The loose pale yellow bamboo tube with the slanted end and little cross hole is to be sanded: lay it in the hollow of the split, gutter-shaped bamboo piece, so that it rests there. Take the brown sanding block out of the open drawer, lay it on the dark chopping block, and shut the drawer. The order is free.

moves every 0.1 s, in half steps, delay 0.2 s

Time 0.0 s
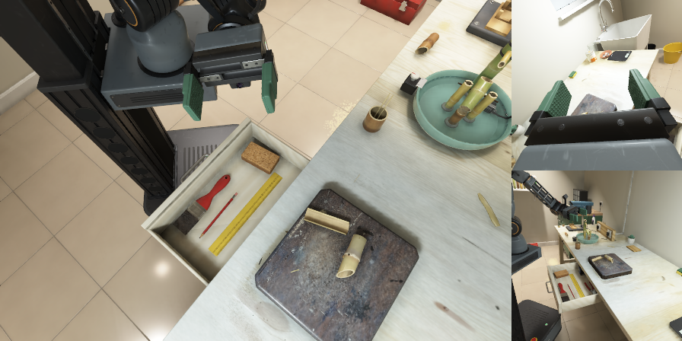C566 R485581306499508400402520502094e434525399

hold
R501508504504500499500
R505520509508498498500
R509544520518498492500
R510570532531498484500
R513590540541502477500
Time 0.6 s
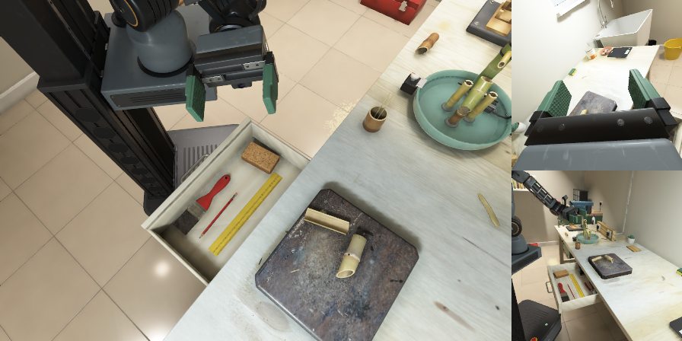C566 R486586309500515401403523503094e434525398

R514600546549506470500
R515600548552510467500
R512596546552516465497
R511590543551520463500
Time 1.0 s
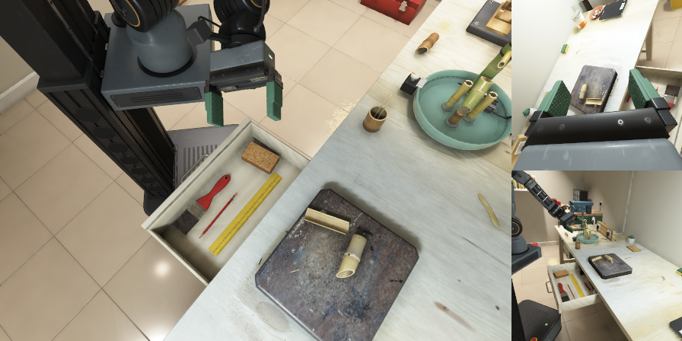C566 R488604317503543410409538515094e436525398

R513584540549524464495
R511580541548528466505
R510578539544532467500
R508576539542534468500
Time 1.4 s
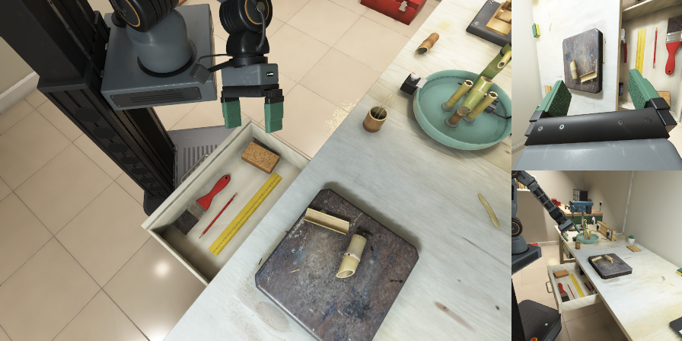C566 R491626328506575434430550550089e442526394

R508574539542538468500
R509574537541540470500
R509574537539542471497
R508574537538544473500
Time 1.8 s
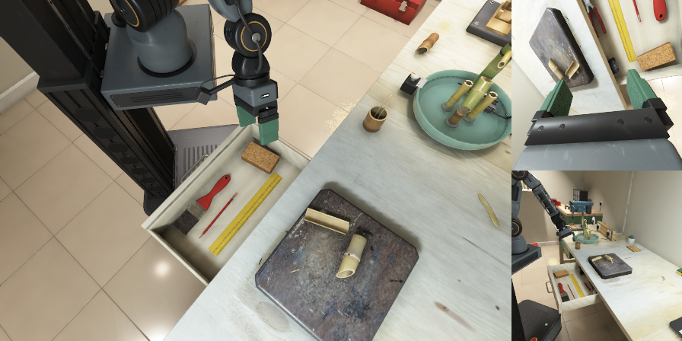C566 R494642336511590458461543581089e449528387

R506576538536546476500
R506578538533548479500
R506580538532548482500
R504586541529548485500
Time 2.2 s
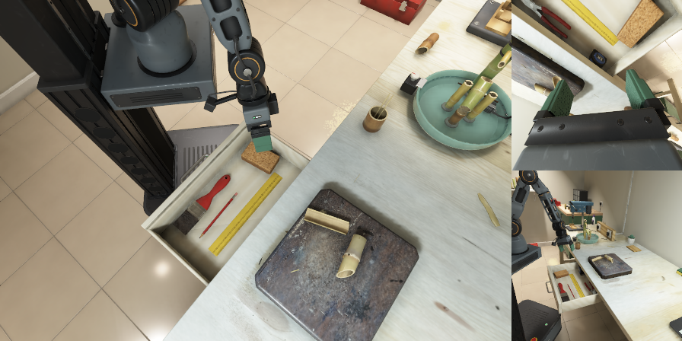C566 R495659344517596478500522598086e460534378

R502596541527552487500
R497598537522550491500
R491588530518540497500
R488564523513528500500
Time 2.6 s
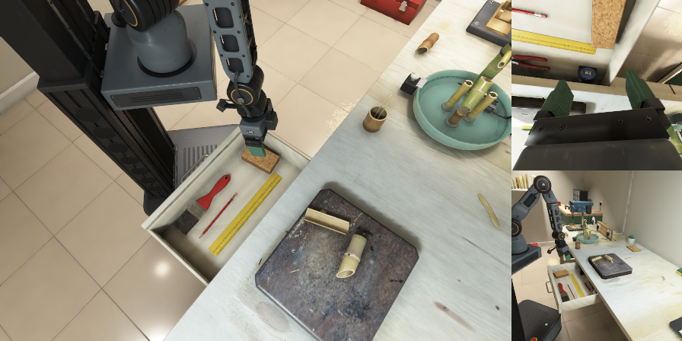C566 R496676351521597490534502594086e470543370

R492536513506514500500
R495516506502506499500
hold
hold
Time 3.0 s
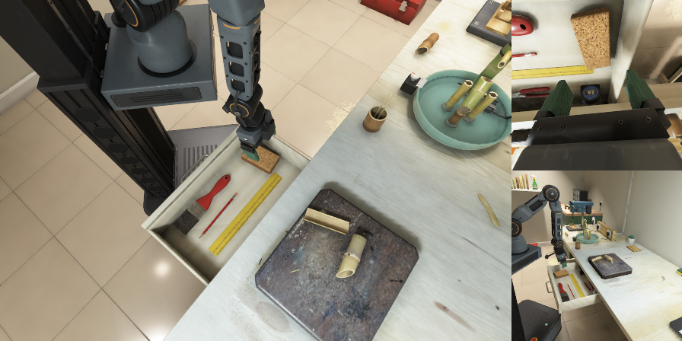C566 R494688355521598494551495586086e480555363

hold
R496506501500500500492
R492516502
R488530508500502500500
R485542511
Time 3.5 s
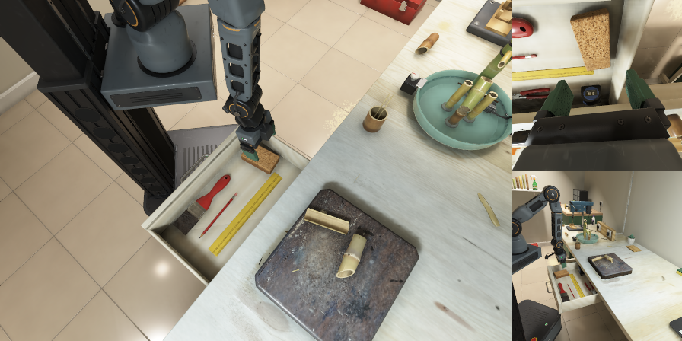C566 R494689355521598494551495586086e481557362

R483552512500502500500
R487556511500504500500
R492554507
R495550506
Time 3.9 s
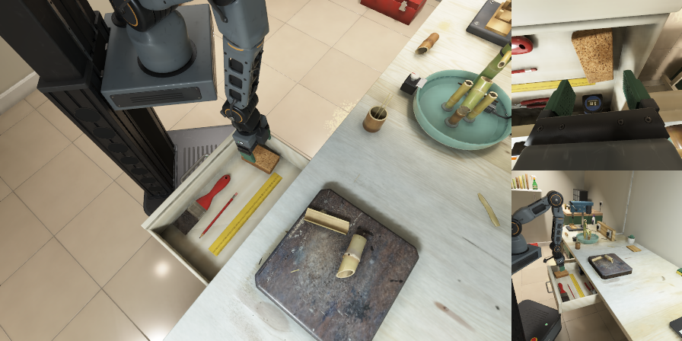C566 R491699357520598493553495585078e486568357

R497544503
R498536501
R498526501
R500520500
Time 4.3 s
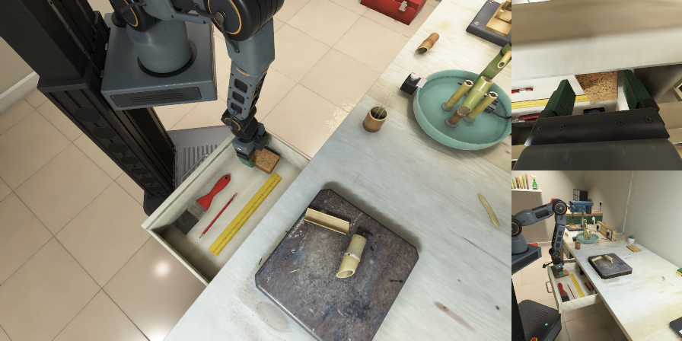C566 R490709358521598493554495584078e490576355

R500512500
R500506500
hold
hold
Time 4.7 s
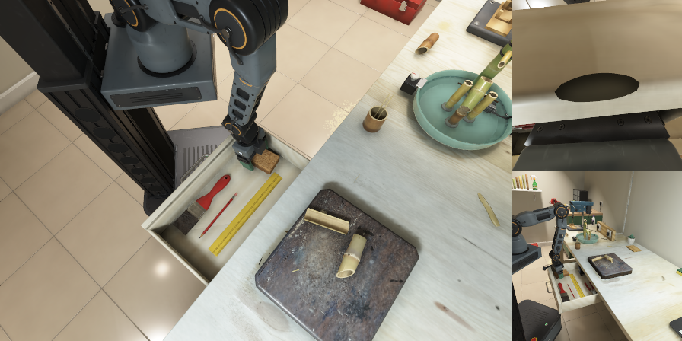C566 R490714358520598493554495584078e491582354

R500500500500500500460
R500500500500500500460
R500500500500500500460
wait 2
R500500500500500500460
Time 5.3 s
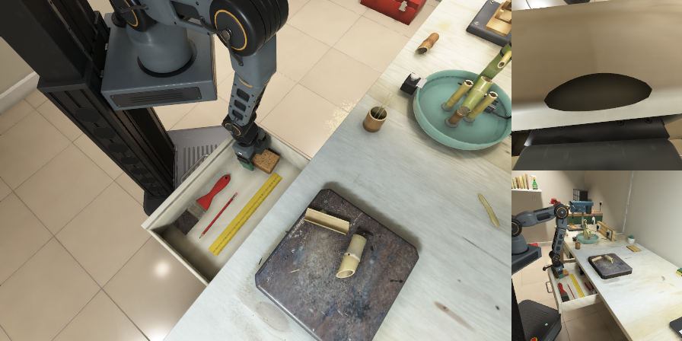C566 R490714358521598493554495584073e491582354

R500500500500500500490
R500498500500500500490
R500498500500500500490
R500500500
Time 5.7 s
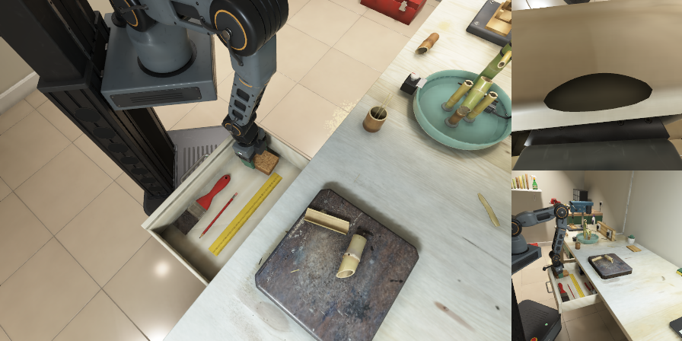C566 R490714358521598493554495584061e491582354

hold
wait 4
R500494500
R499484498
R500460492
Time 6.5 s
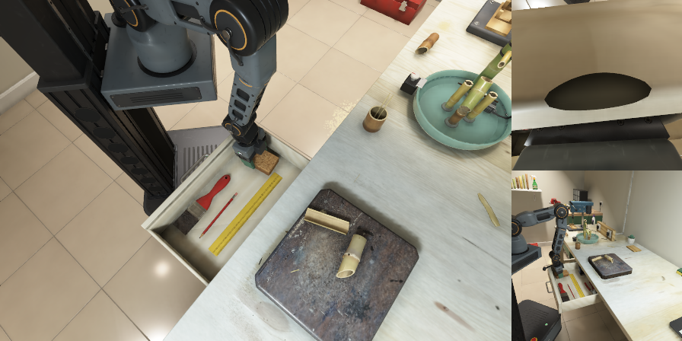C566 R490713358521598493554495584061e491581354

R503436482500502500500
R508416466498508501500
R515404447497516499500
R522406430497526497500
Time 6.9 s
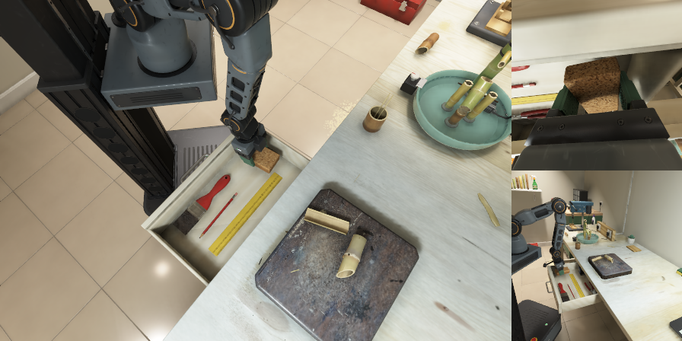C566 R490701354520598492556495583061e485567356

R527414418496534499500
R531424411496540501500
R533430406498542501500
R534434401500544500500
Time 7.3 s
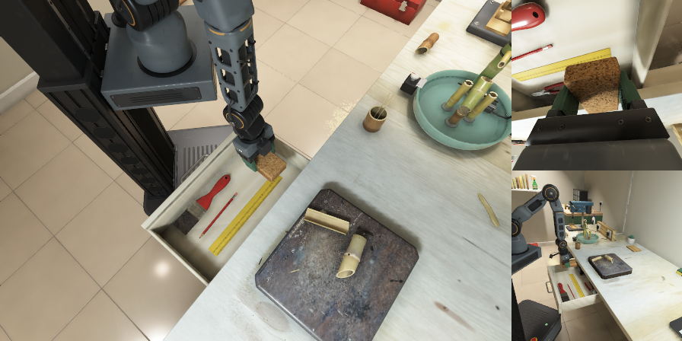C566 R495681337518597485574497567061e473551360

R535438397501546502500
R534446395503548503500
R536450394503548503500
R539456396503546501500
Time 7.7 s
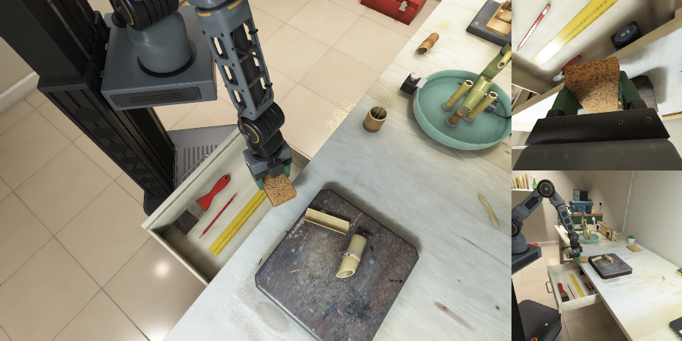C566 R501669317512597481591497542061e468548360

R539462396500544500500
R540468393499542498500
R540476393499538498500
R536490407497530497500
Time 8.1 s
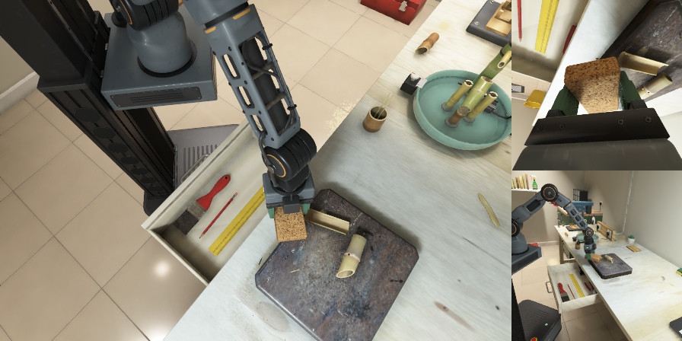C566 R509660294504598480600497508061e469553354

R529502426497522497500
R520508456497512497500
R511510482499504498500
R503506497
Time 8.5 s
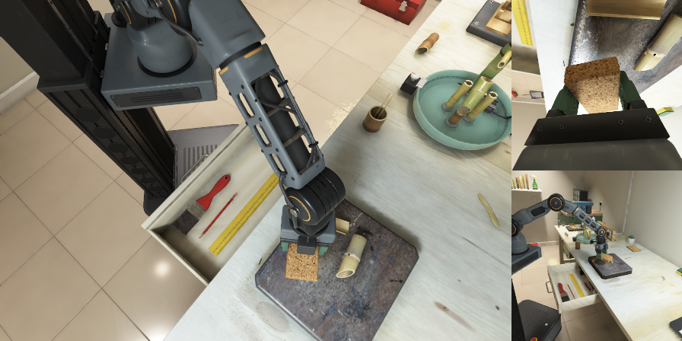C566 R516659275502598479599495487061e473565346

R500502500
hold
hold
R496514493
R493530483
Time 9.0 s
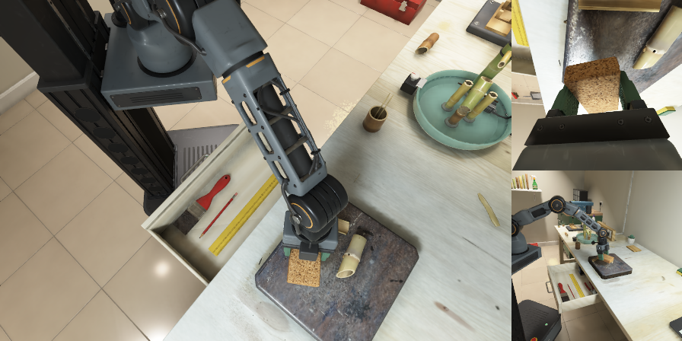C566 R516660274502598479599495486061e473568344

R497548478
R505558475
R507552483
R508534491
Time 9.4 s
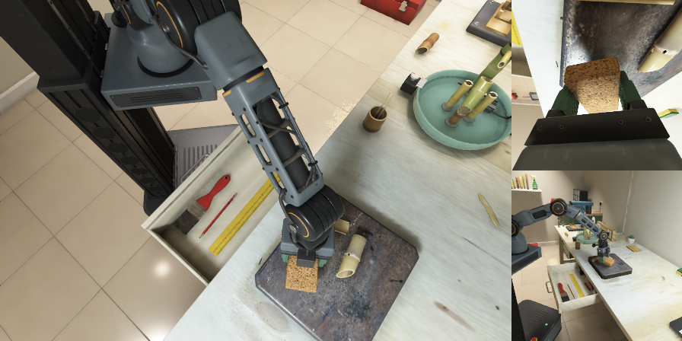C566 R516668271502598479599495486061e475577341

R505516496
R503506497498500501518
hold
R501500502
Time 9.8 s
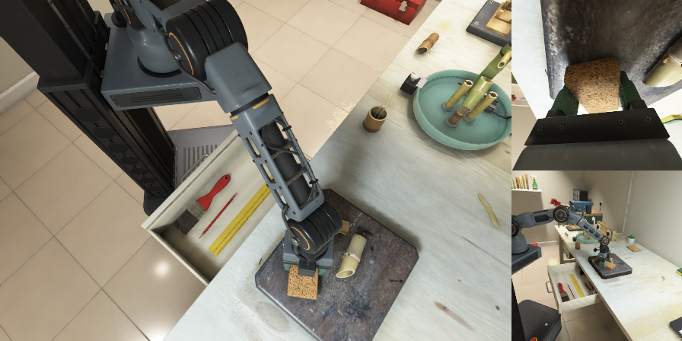C566 R517674268502598479599495486061e476582339

hold
hold
hold
hold
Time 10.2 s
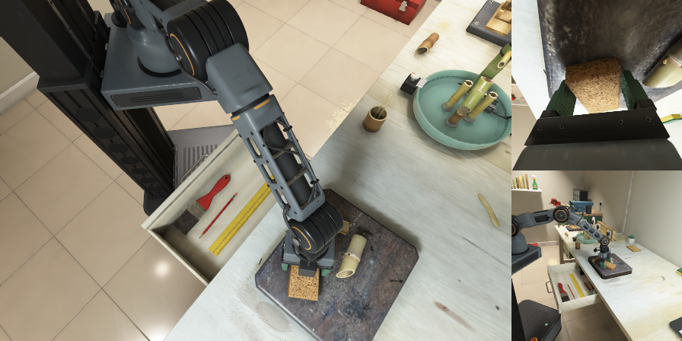C566 R517674269502598478599495486078e476582339

hold
R500488500
R502472499501502497500
R509454503502506493500
R514446506502514487500
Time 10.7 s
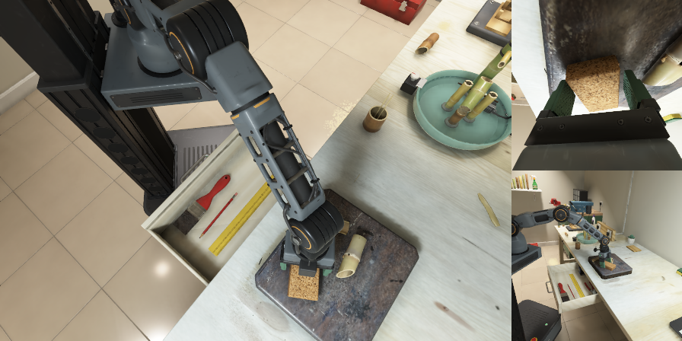C566 R517673269502598479599495486079e476581340

R519456507504528474500
R518472505507542462500
R518482503508550458500
R520482504508552458500
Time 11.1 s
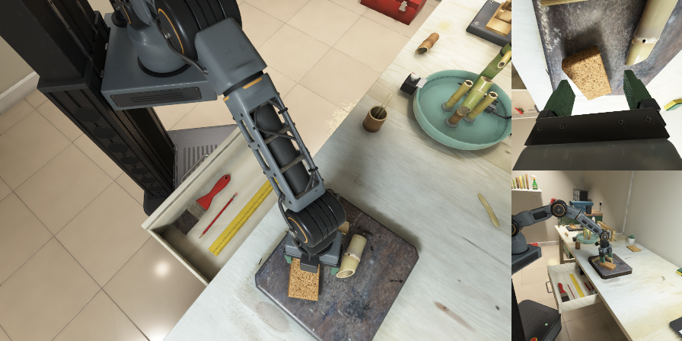C566 R521663270514597480593480470079e474574341

R520482504508552460500
R518484503507552462500
R518488503508554464500
R518488503510556465500
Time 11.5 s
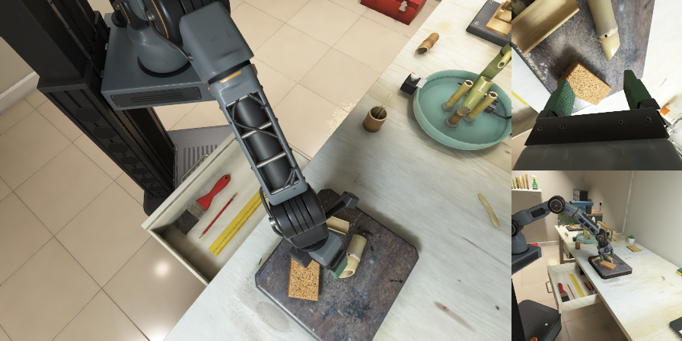C566 R525659270537589474559456433079e470567343

R517490501511556467500
R517488501509556468500
R515490502507558470500
R515492502508558472500
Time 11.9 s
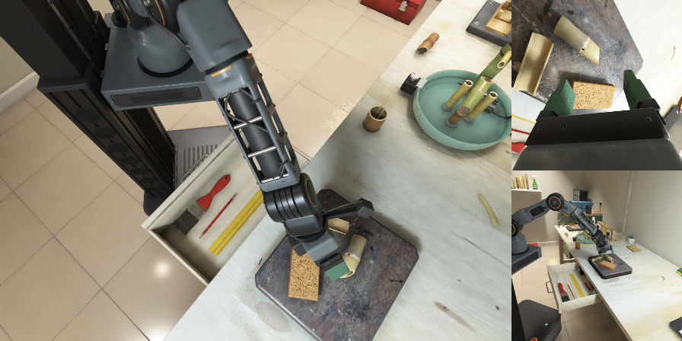C566 R528657271545582463519451415079e470564345

R517492501508558472500
R515494502508558472500
R516494503509560474500
R513496502509560474500
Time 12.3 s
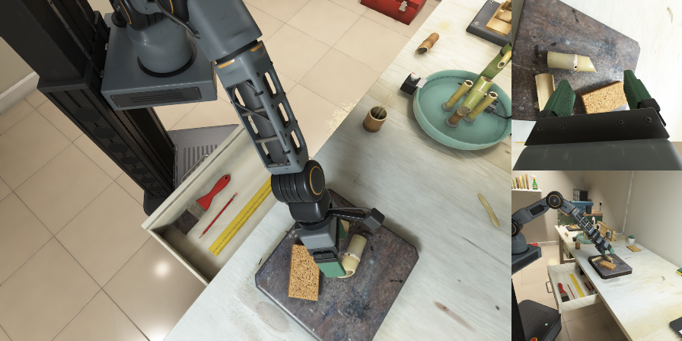C566 R532655271541574446464459416079e473562349

R513496502509560476500
R514496504509560476500
R514498504509560474500
R514500504509560474500
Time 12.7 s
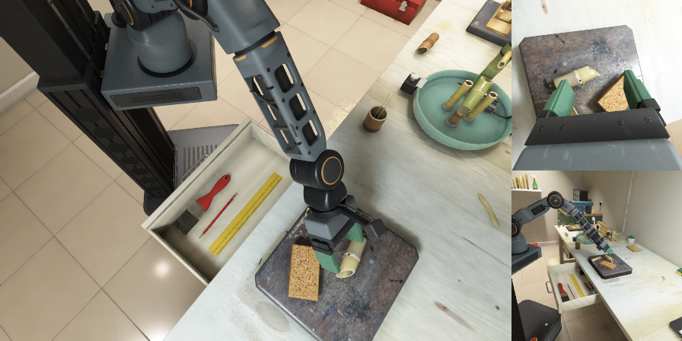C566 R534654272528571435424475441079e478563352

R514500504509560476500
R513500507511560476500
R513502507513560475500
R515504508513558475500
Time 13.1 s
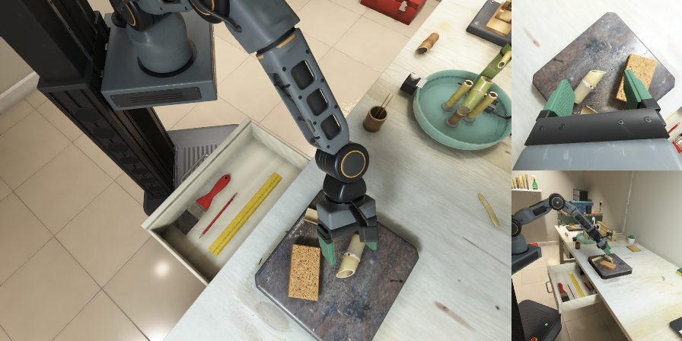C566 R537654273512571431403493475079e482566354

R518506509515558474500
R518508509516556476500
R513510508514548479500
R511512507514536483500
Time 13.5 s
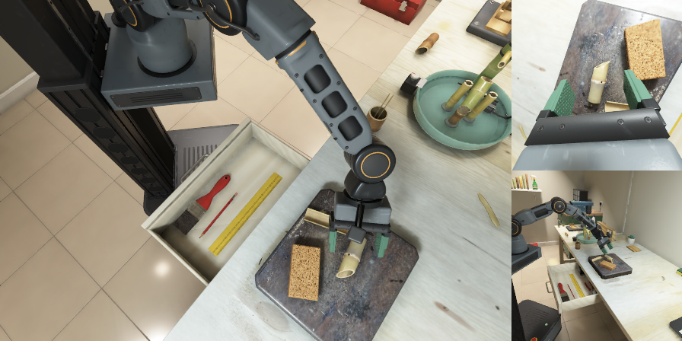C566 R540655275497577436403513520079e487572355

R506508505509522489500
R503504501505512494500
R500502500
hold
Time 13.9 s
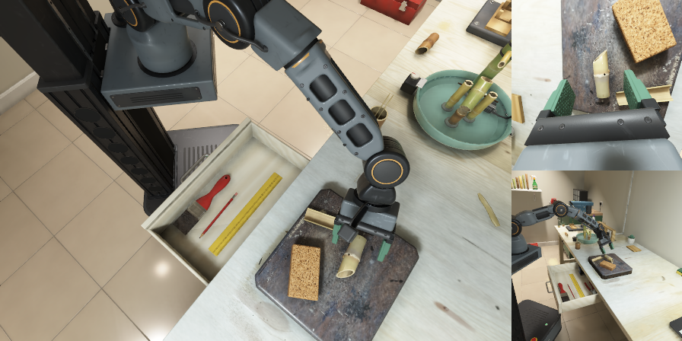C566 R542657276491583445413521545079e489578354

hold
hold
R499512498500500500469
R500528494500502500500
R500550485500506500500
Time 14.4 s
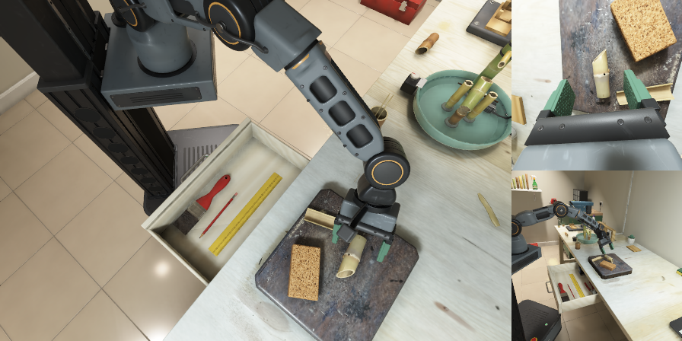C566 R542657276491583445413521545079e489579353

R498562482500506500500
R498556482500504500500
R499540484
R499524490
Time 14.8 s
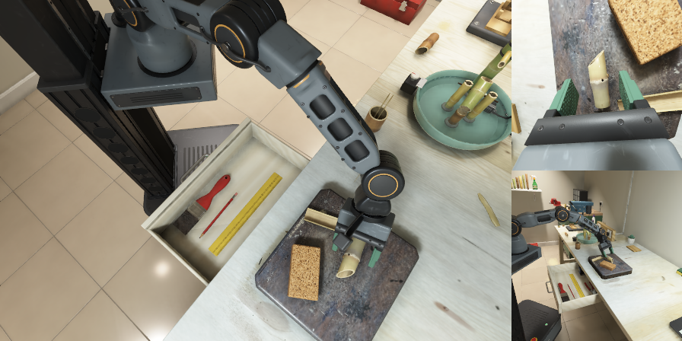C566 R542668273489583445415520548057e491591351

R501510496
hold
hold
R500502500500500500460
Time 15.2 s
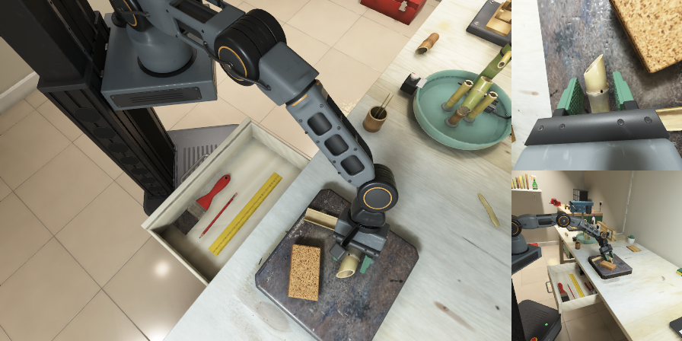C566 R542673271489583445415520549048e491595350

R500502500500500500460
R500502500499500498460
hold
R502500499500500500460
hold
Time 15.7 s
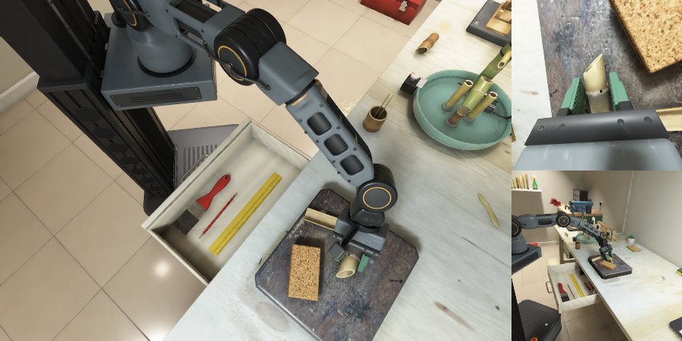C566 R542673271489583445415521548034e491595350

hold
hold
R498486501
R494470502
R487446506498496501500
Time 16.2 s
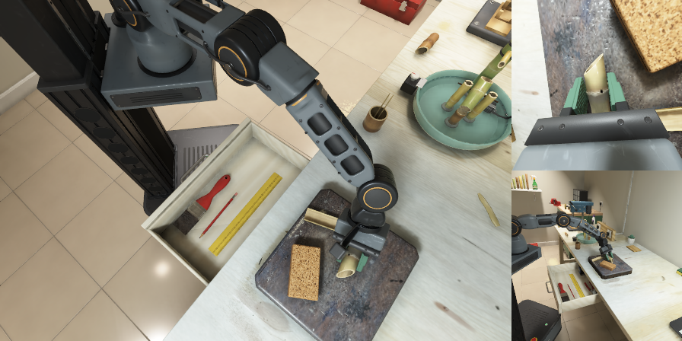C566 R542673271489583445415521549033e491594350

R483432507495488504500
R481436506490470509500
R480452504483450514500
R481464506483440514500
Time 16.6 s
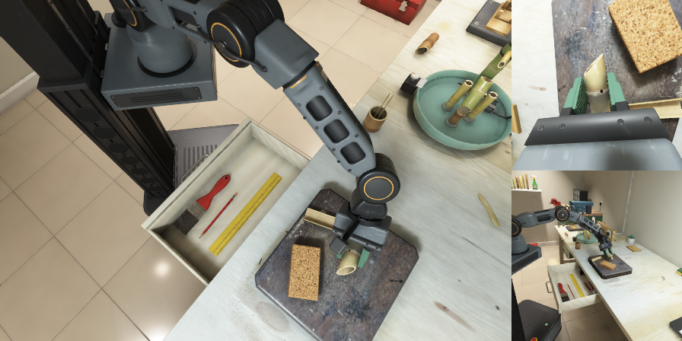C566 R539661272492581442411520541033e488578352

R482472508485438513500
R480478510490438514500
R477484514493436513500
R473490515497436509500
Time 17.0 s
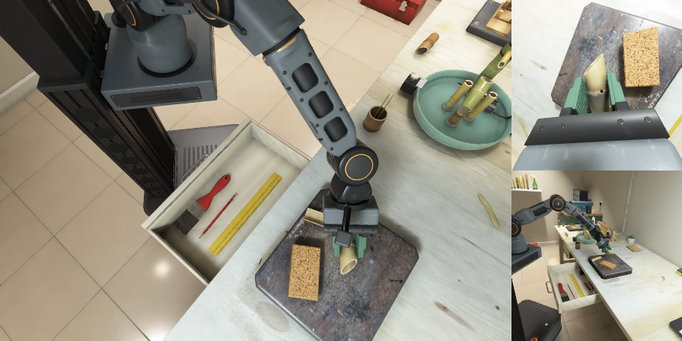C566 R535653273512574434401512496033e480563354

R473498515499436511500
R472504517502434512500
R470510518504434511500
R470516518506436513500
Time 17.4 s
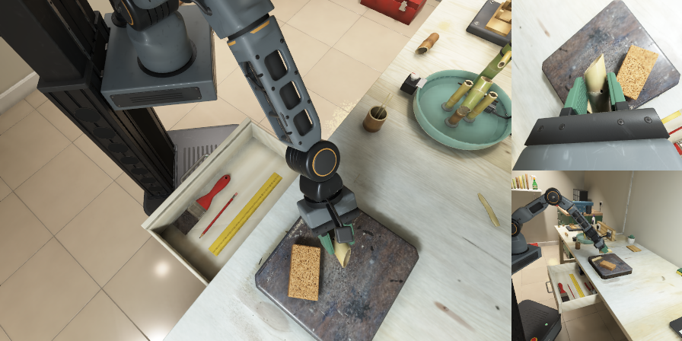C566 R530652277536575444414503449033e472556352

R470526518509440514500
R476530516509448514500
R483528512507458510500
R491518505504474507500
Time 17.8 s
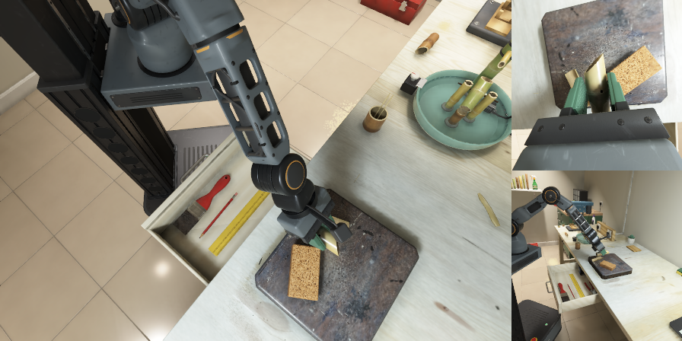C566 R523656281549582469446500416033e466557348

R496510501503488503500
R500504500501496502500
hold
hold
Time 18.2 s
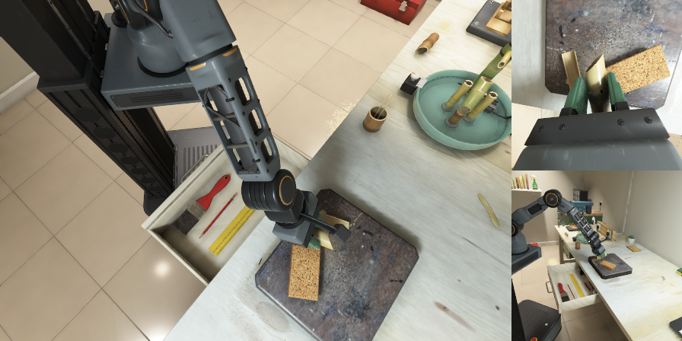C566 R521660282549585480462500408033e466560345

hold
R509498508
R518500517500498500500
R532502530
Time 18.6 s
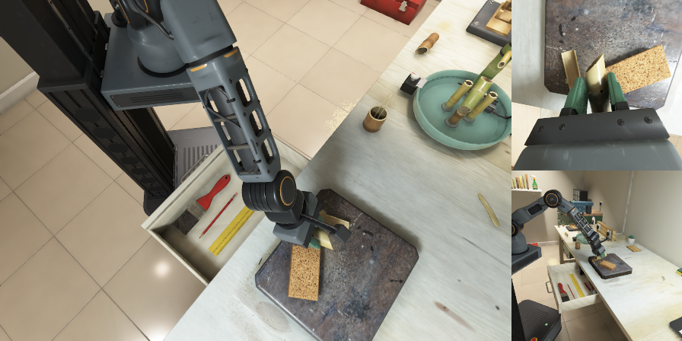C566 R522660282549585480462500408033e466560345

R543506537
R543518537
R535532531
R521538519
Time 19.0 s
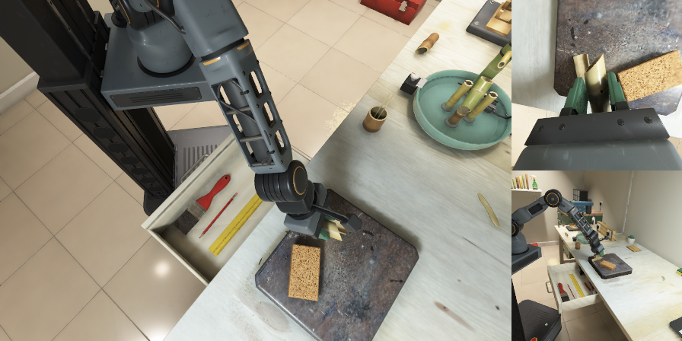C566 R530661288549585480463500407033e471560349

R509534508
R503526501
R500518500
R500512500
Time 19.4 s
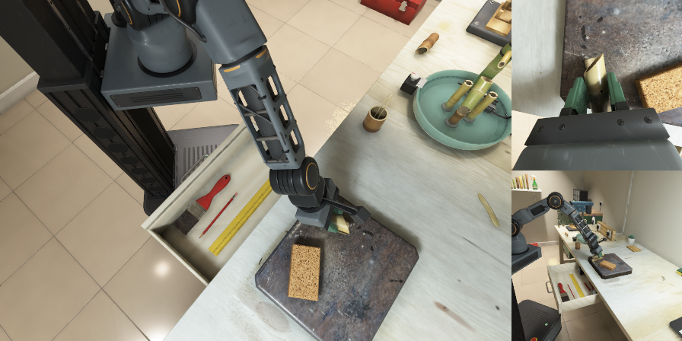C566 R533668292549585480463500407033e474565348

R500504500500500500516
hold
R500500500
hold
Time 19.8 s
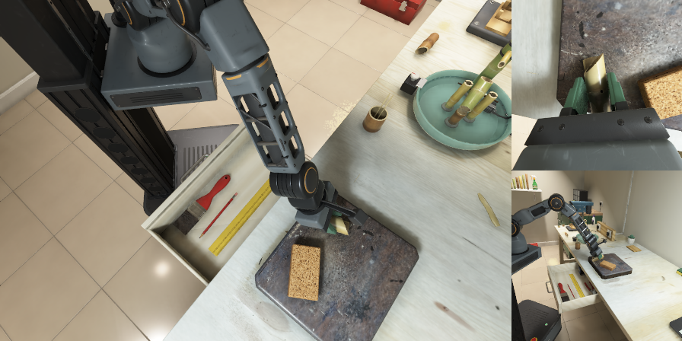C566 R533671292549585480463500407033e475566347

hold
hold
hold
hold
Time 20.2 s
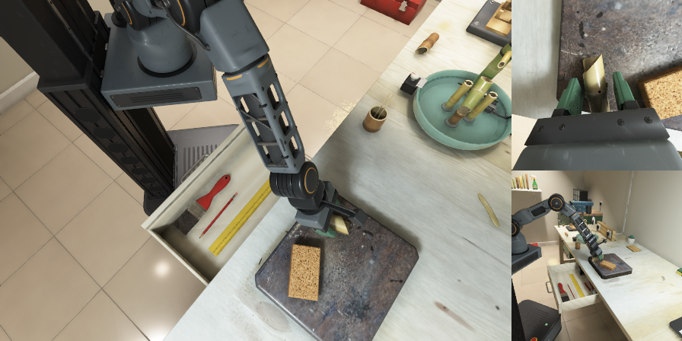C566 R533671292549585480463500407049e475566347

R498492501
R496480501
R487454504
R473430508
R444418515
R415420524501502502500
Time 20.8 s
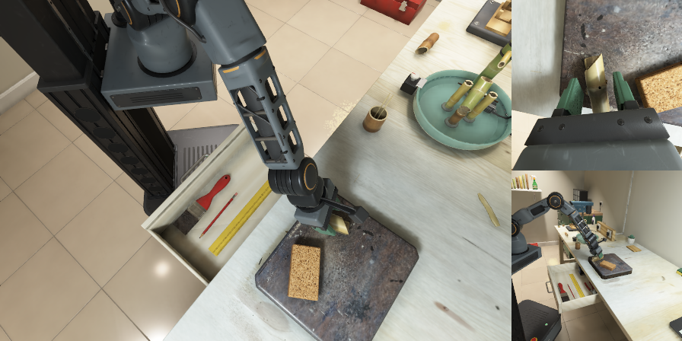C566 R531663292549585480463500407049e471558350

R396438530501506502500
R385458534503506501489
R379476534503506501500
R377490535501506504478
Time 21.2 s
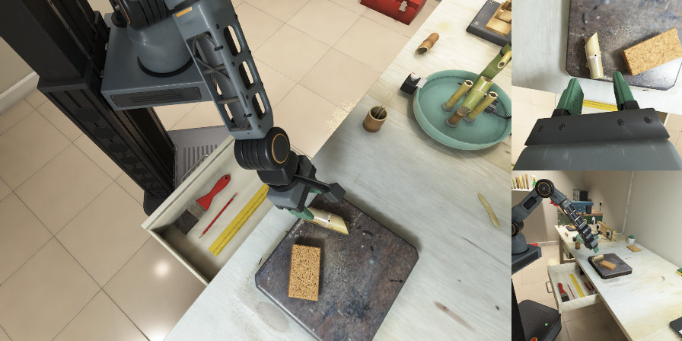C566 R512648298548585479460500408049e457542359

R377504536501508504500
R377516535503508503468
R376526533503508503500
R378536532501508504477
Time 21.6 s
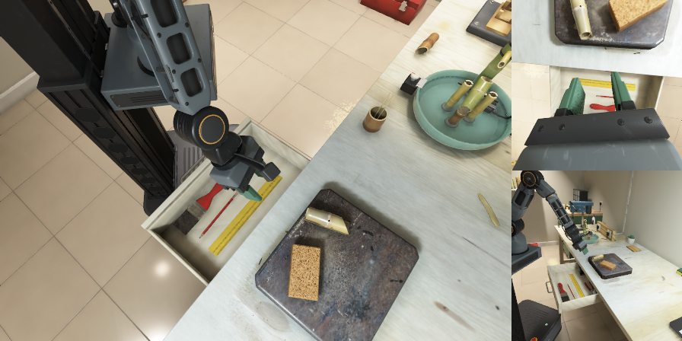C566 R489646306546586478456500410040e447536364

R382546533501510504500
R386556532501510504500
R389564528502510506500
R393574527502510506500
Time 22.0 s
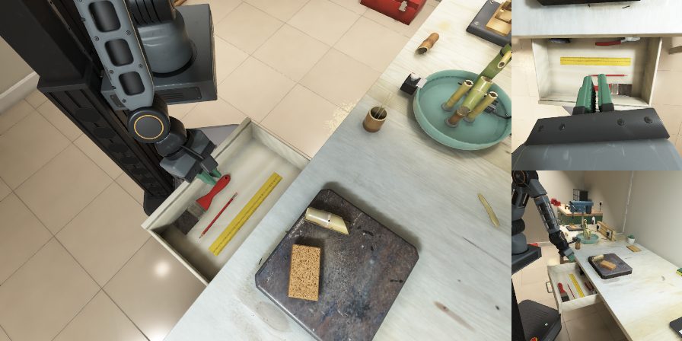C566 R460655314542588476450501414006e434535362

R400584523501508504500
R408594521499508504500
R420604519500510506500
R430610516502508506500
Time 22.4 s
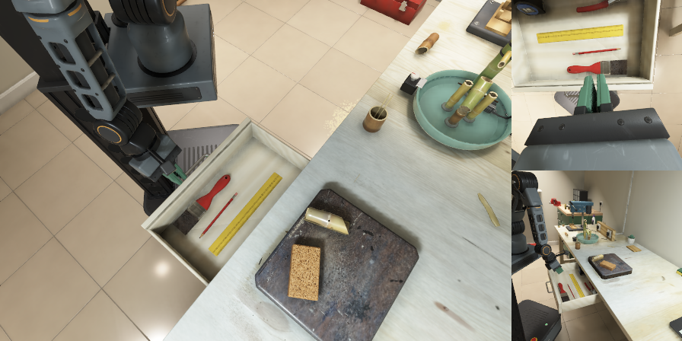C566 R440669320539589475445501416006e425542352

R445618511502508506500
R462620506501508504500
R482606502501506504500
R495586497
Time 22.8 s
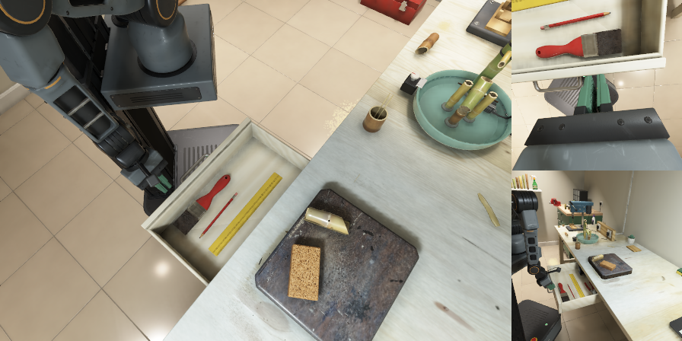C566 R425696324535590474440501420006e407569334

R501556496
R501528497
R502508499
hold
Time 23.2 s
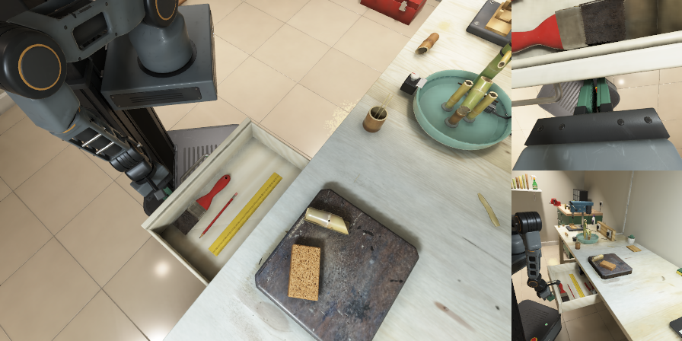C566 R423711323534590474438501421006e405581330

R500500500
hold
R500500500
R507500496
R513500489497500499500
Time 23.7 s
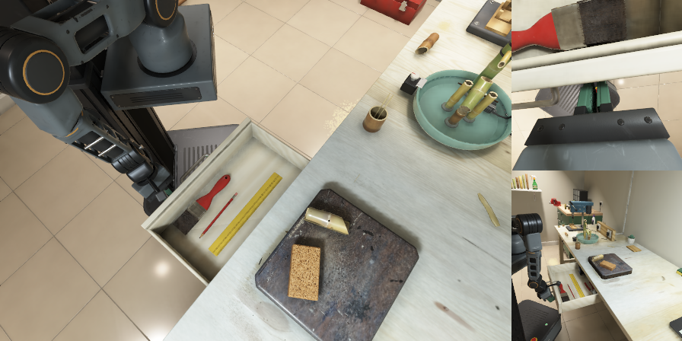C566 R424712323534590474438500421006e406583329

R524500482494500495500
R535502472493500492500
R551502461489500485500
R563502453483500478500
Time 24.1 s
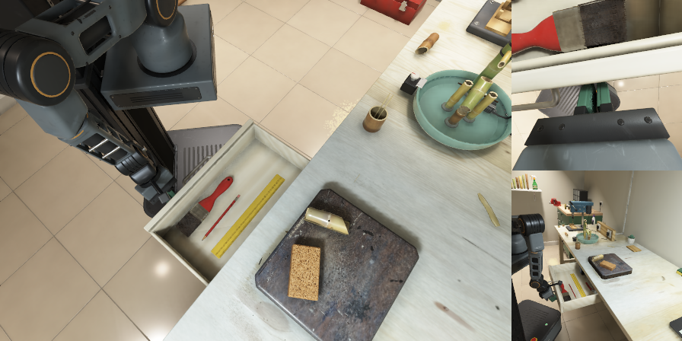C566 R428712319536589471438500422006e409584328

R576504443475500468500
R588504433471500461500
R595504428468500458500
R595504428465500456500
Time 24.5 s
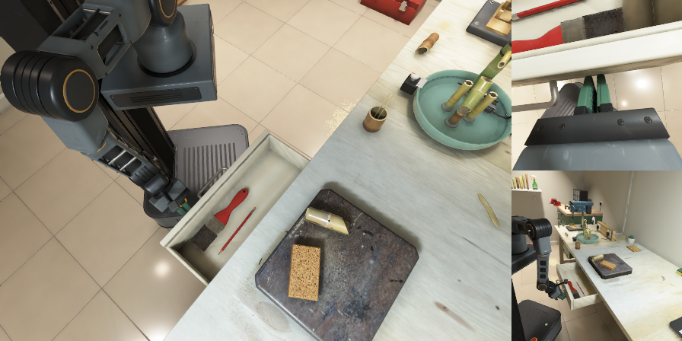C566 R444713307554572457438500422006e418593324

R593504429465500456500
R593502429468500460500
R585500436473500467500
R572500444480500475500
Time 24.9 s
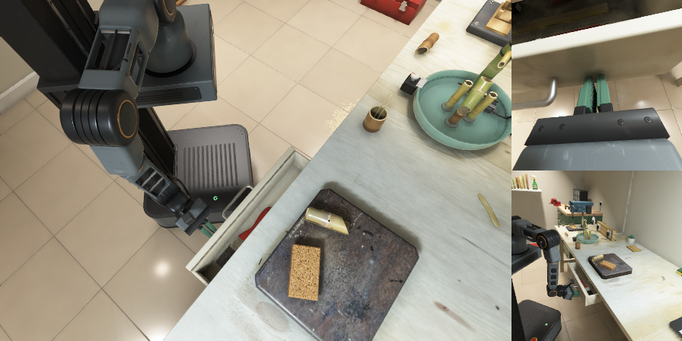C566 R465715291572539443438501422006e430610322

R559500454487500485500
R551500461493500492500
R539500471
R531500478
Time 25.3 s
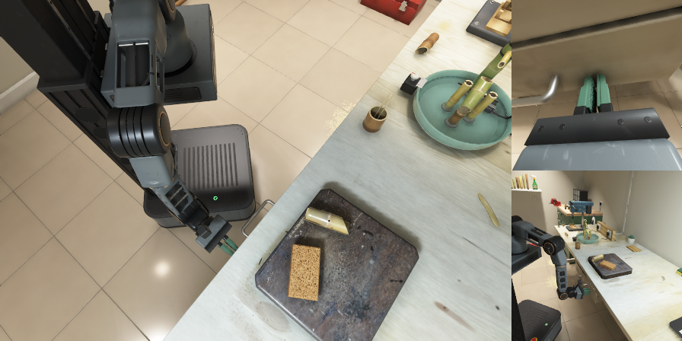C566 R478715280577523440438500421006e440620324

R522500483
R517500486
R512500492
R508500493
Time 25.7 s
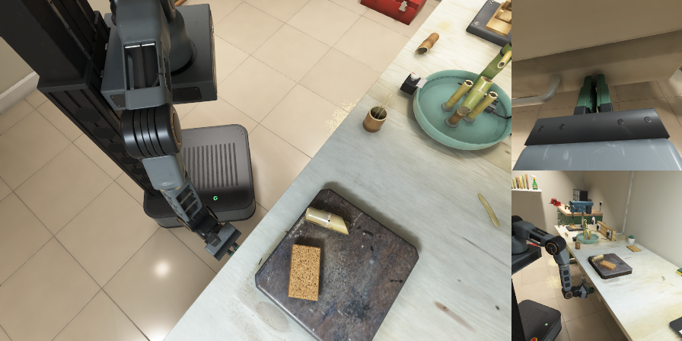C566 R483715276577523440438500422006e443621325

R507500496
R505500496
R505500496
R505500496
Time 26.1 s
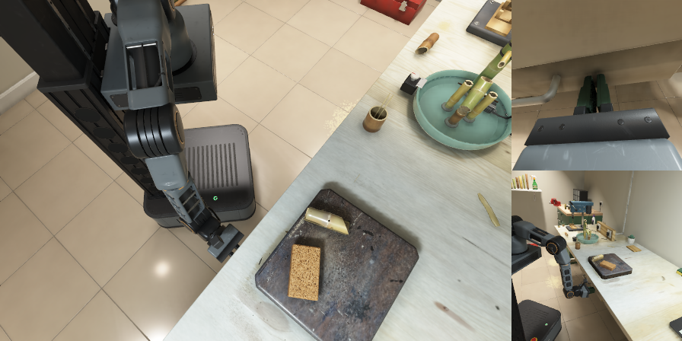C566 R485715275576523440438500422006e445621325

R505500496
R505500496
R505500496
R505500496
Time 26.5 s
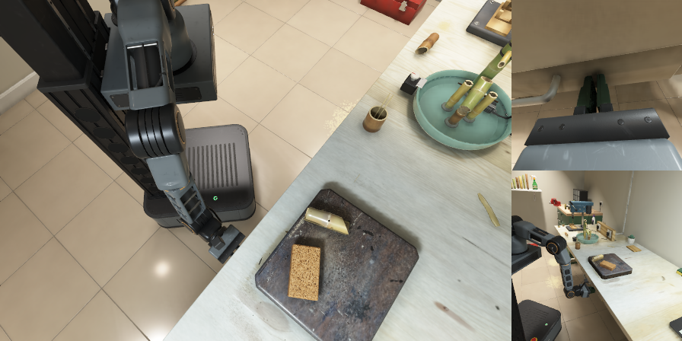C566 R485715274576523440438500422006e445621325

R505500496
R505500496
hold
hold
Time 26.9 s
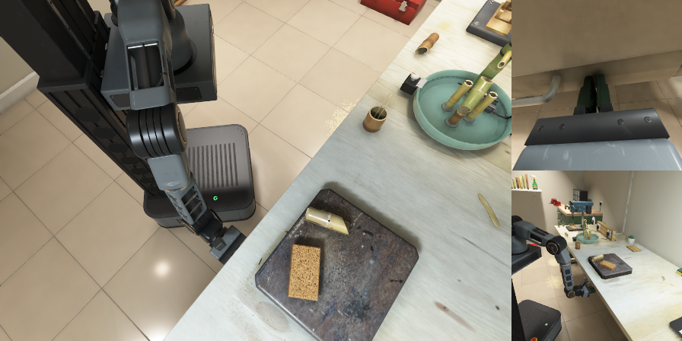C566 R486715274576523439438500422006e446622325

R495500504
R483498512500500500540
R462496527500500500540
R446490540500500500540
R434478550500500500540
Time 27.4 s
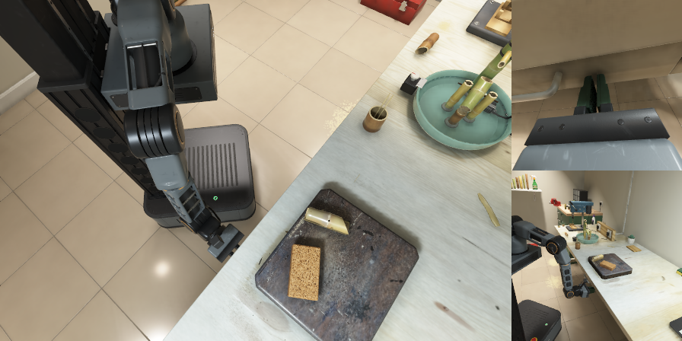C566 R484714276576522440438500422006e445621325

R430466551500500500540
R440458544500500500540
R456460533500498500540
R474472519500498500540
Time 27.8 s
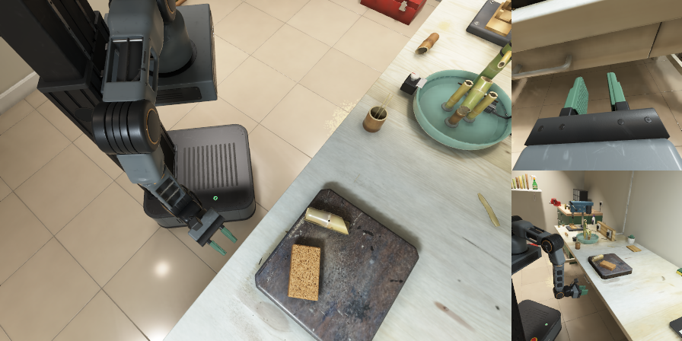C566 R468707288576522439438500422042e432612322

R488486508500500500540
R497496503500500500533
hold
R500498500
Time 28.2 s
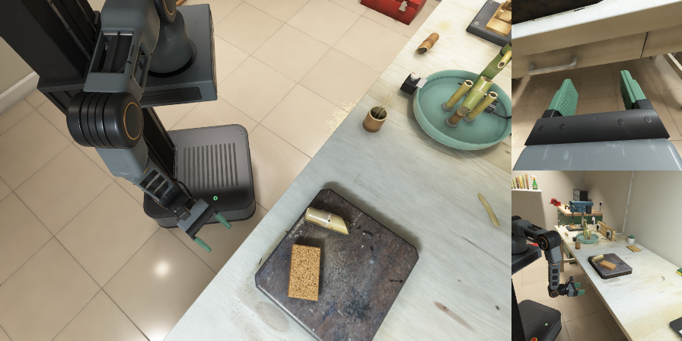C566 R465704291577523440438500421078e428608322

hold
hold
hold
hold
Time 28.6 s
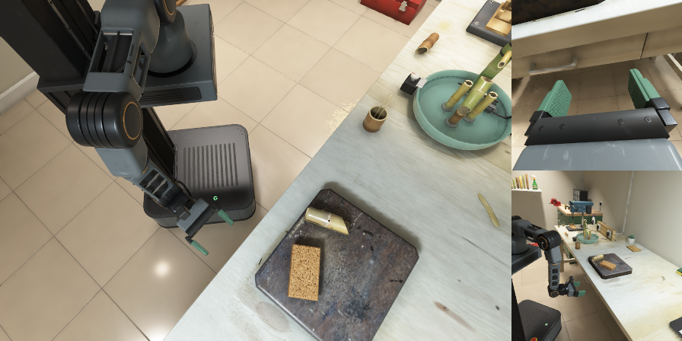C566 R465703291577523440438500421093e428608322

hold
hold
hold
hold
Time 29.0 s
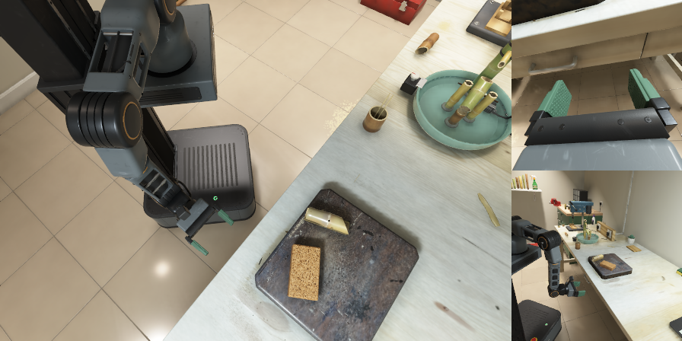C566 R465703291577523440438500421093e428608322

hold
hold
hold
hold
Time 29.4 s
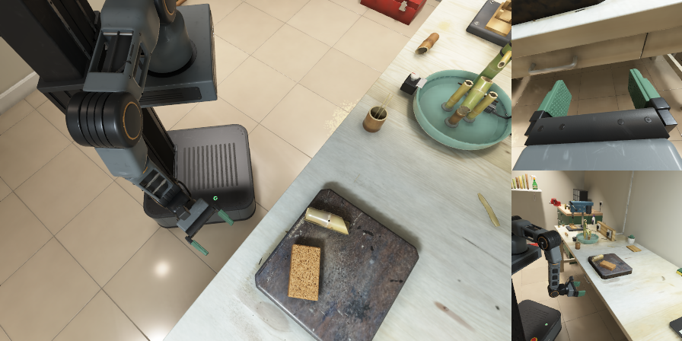C566 R465703291577523440438500421093e428608322

done
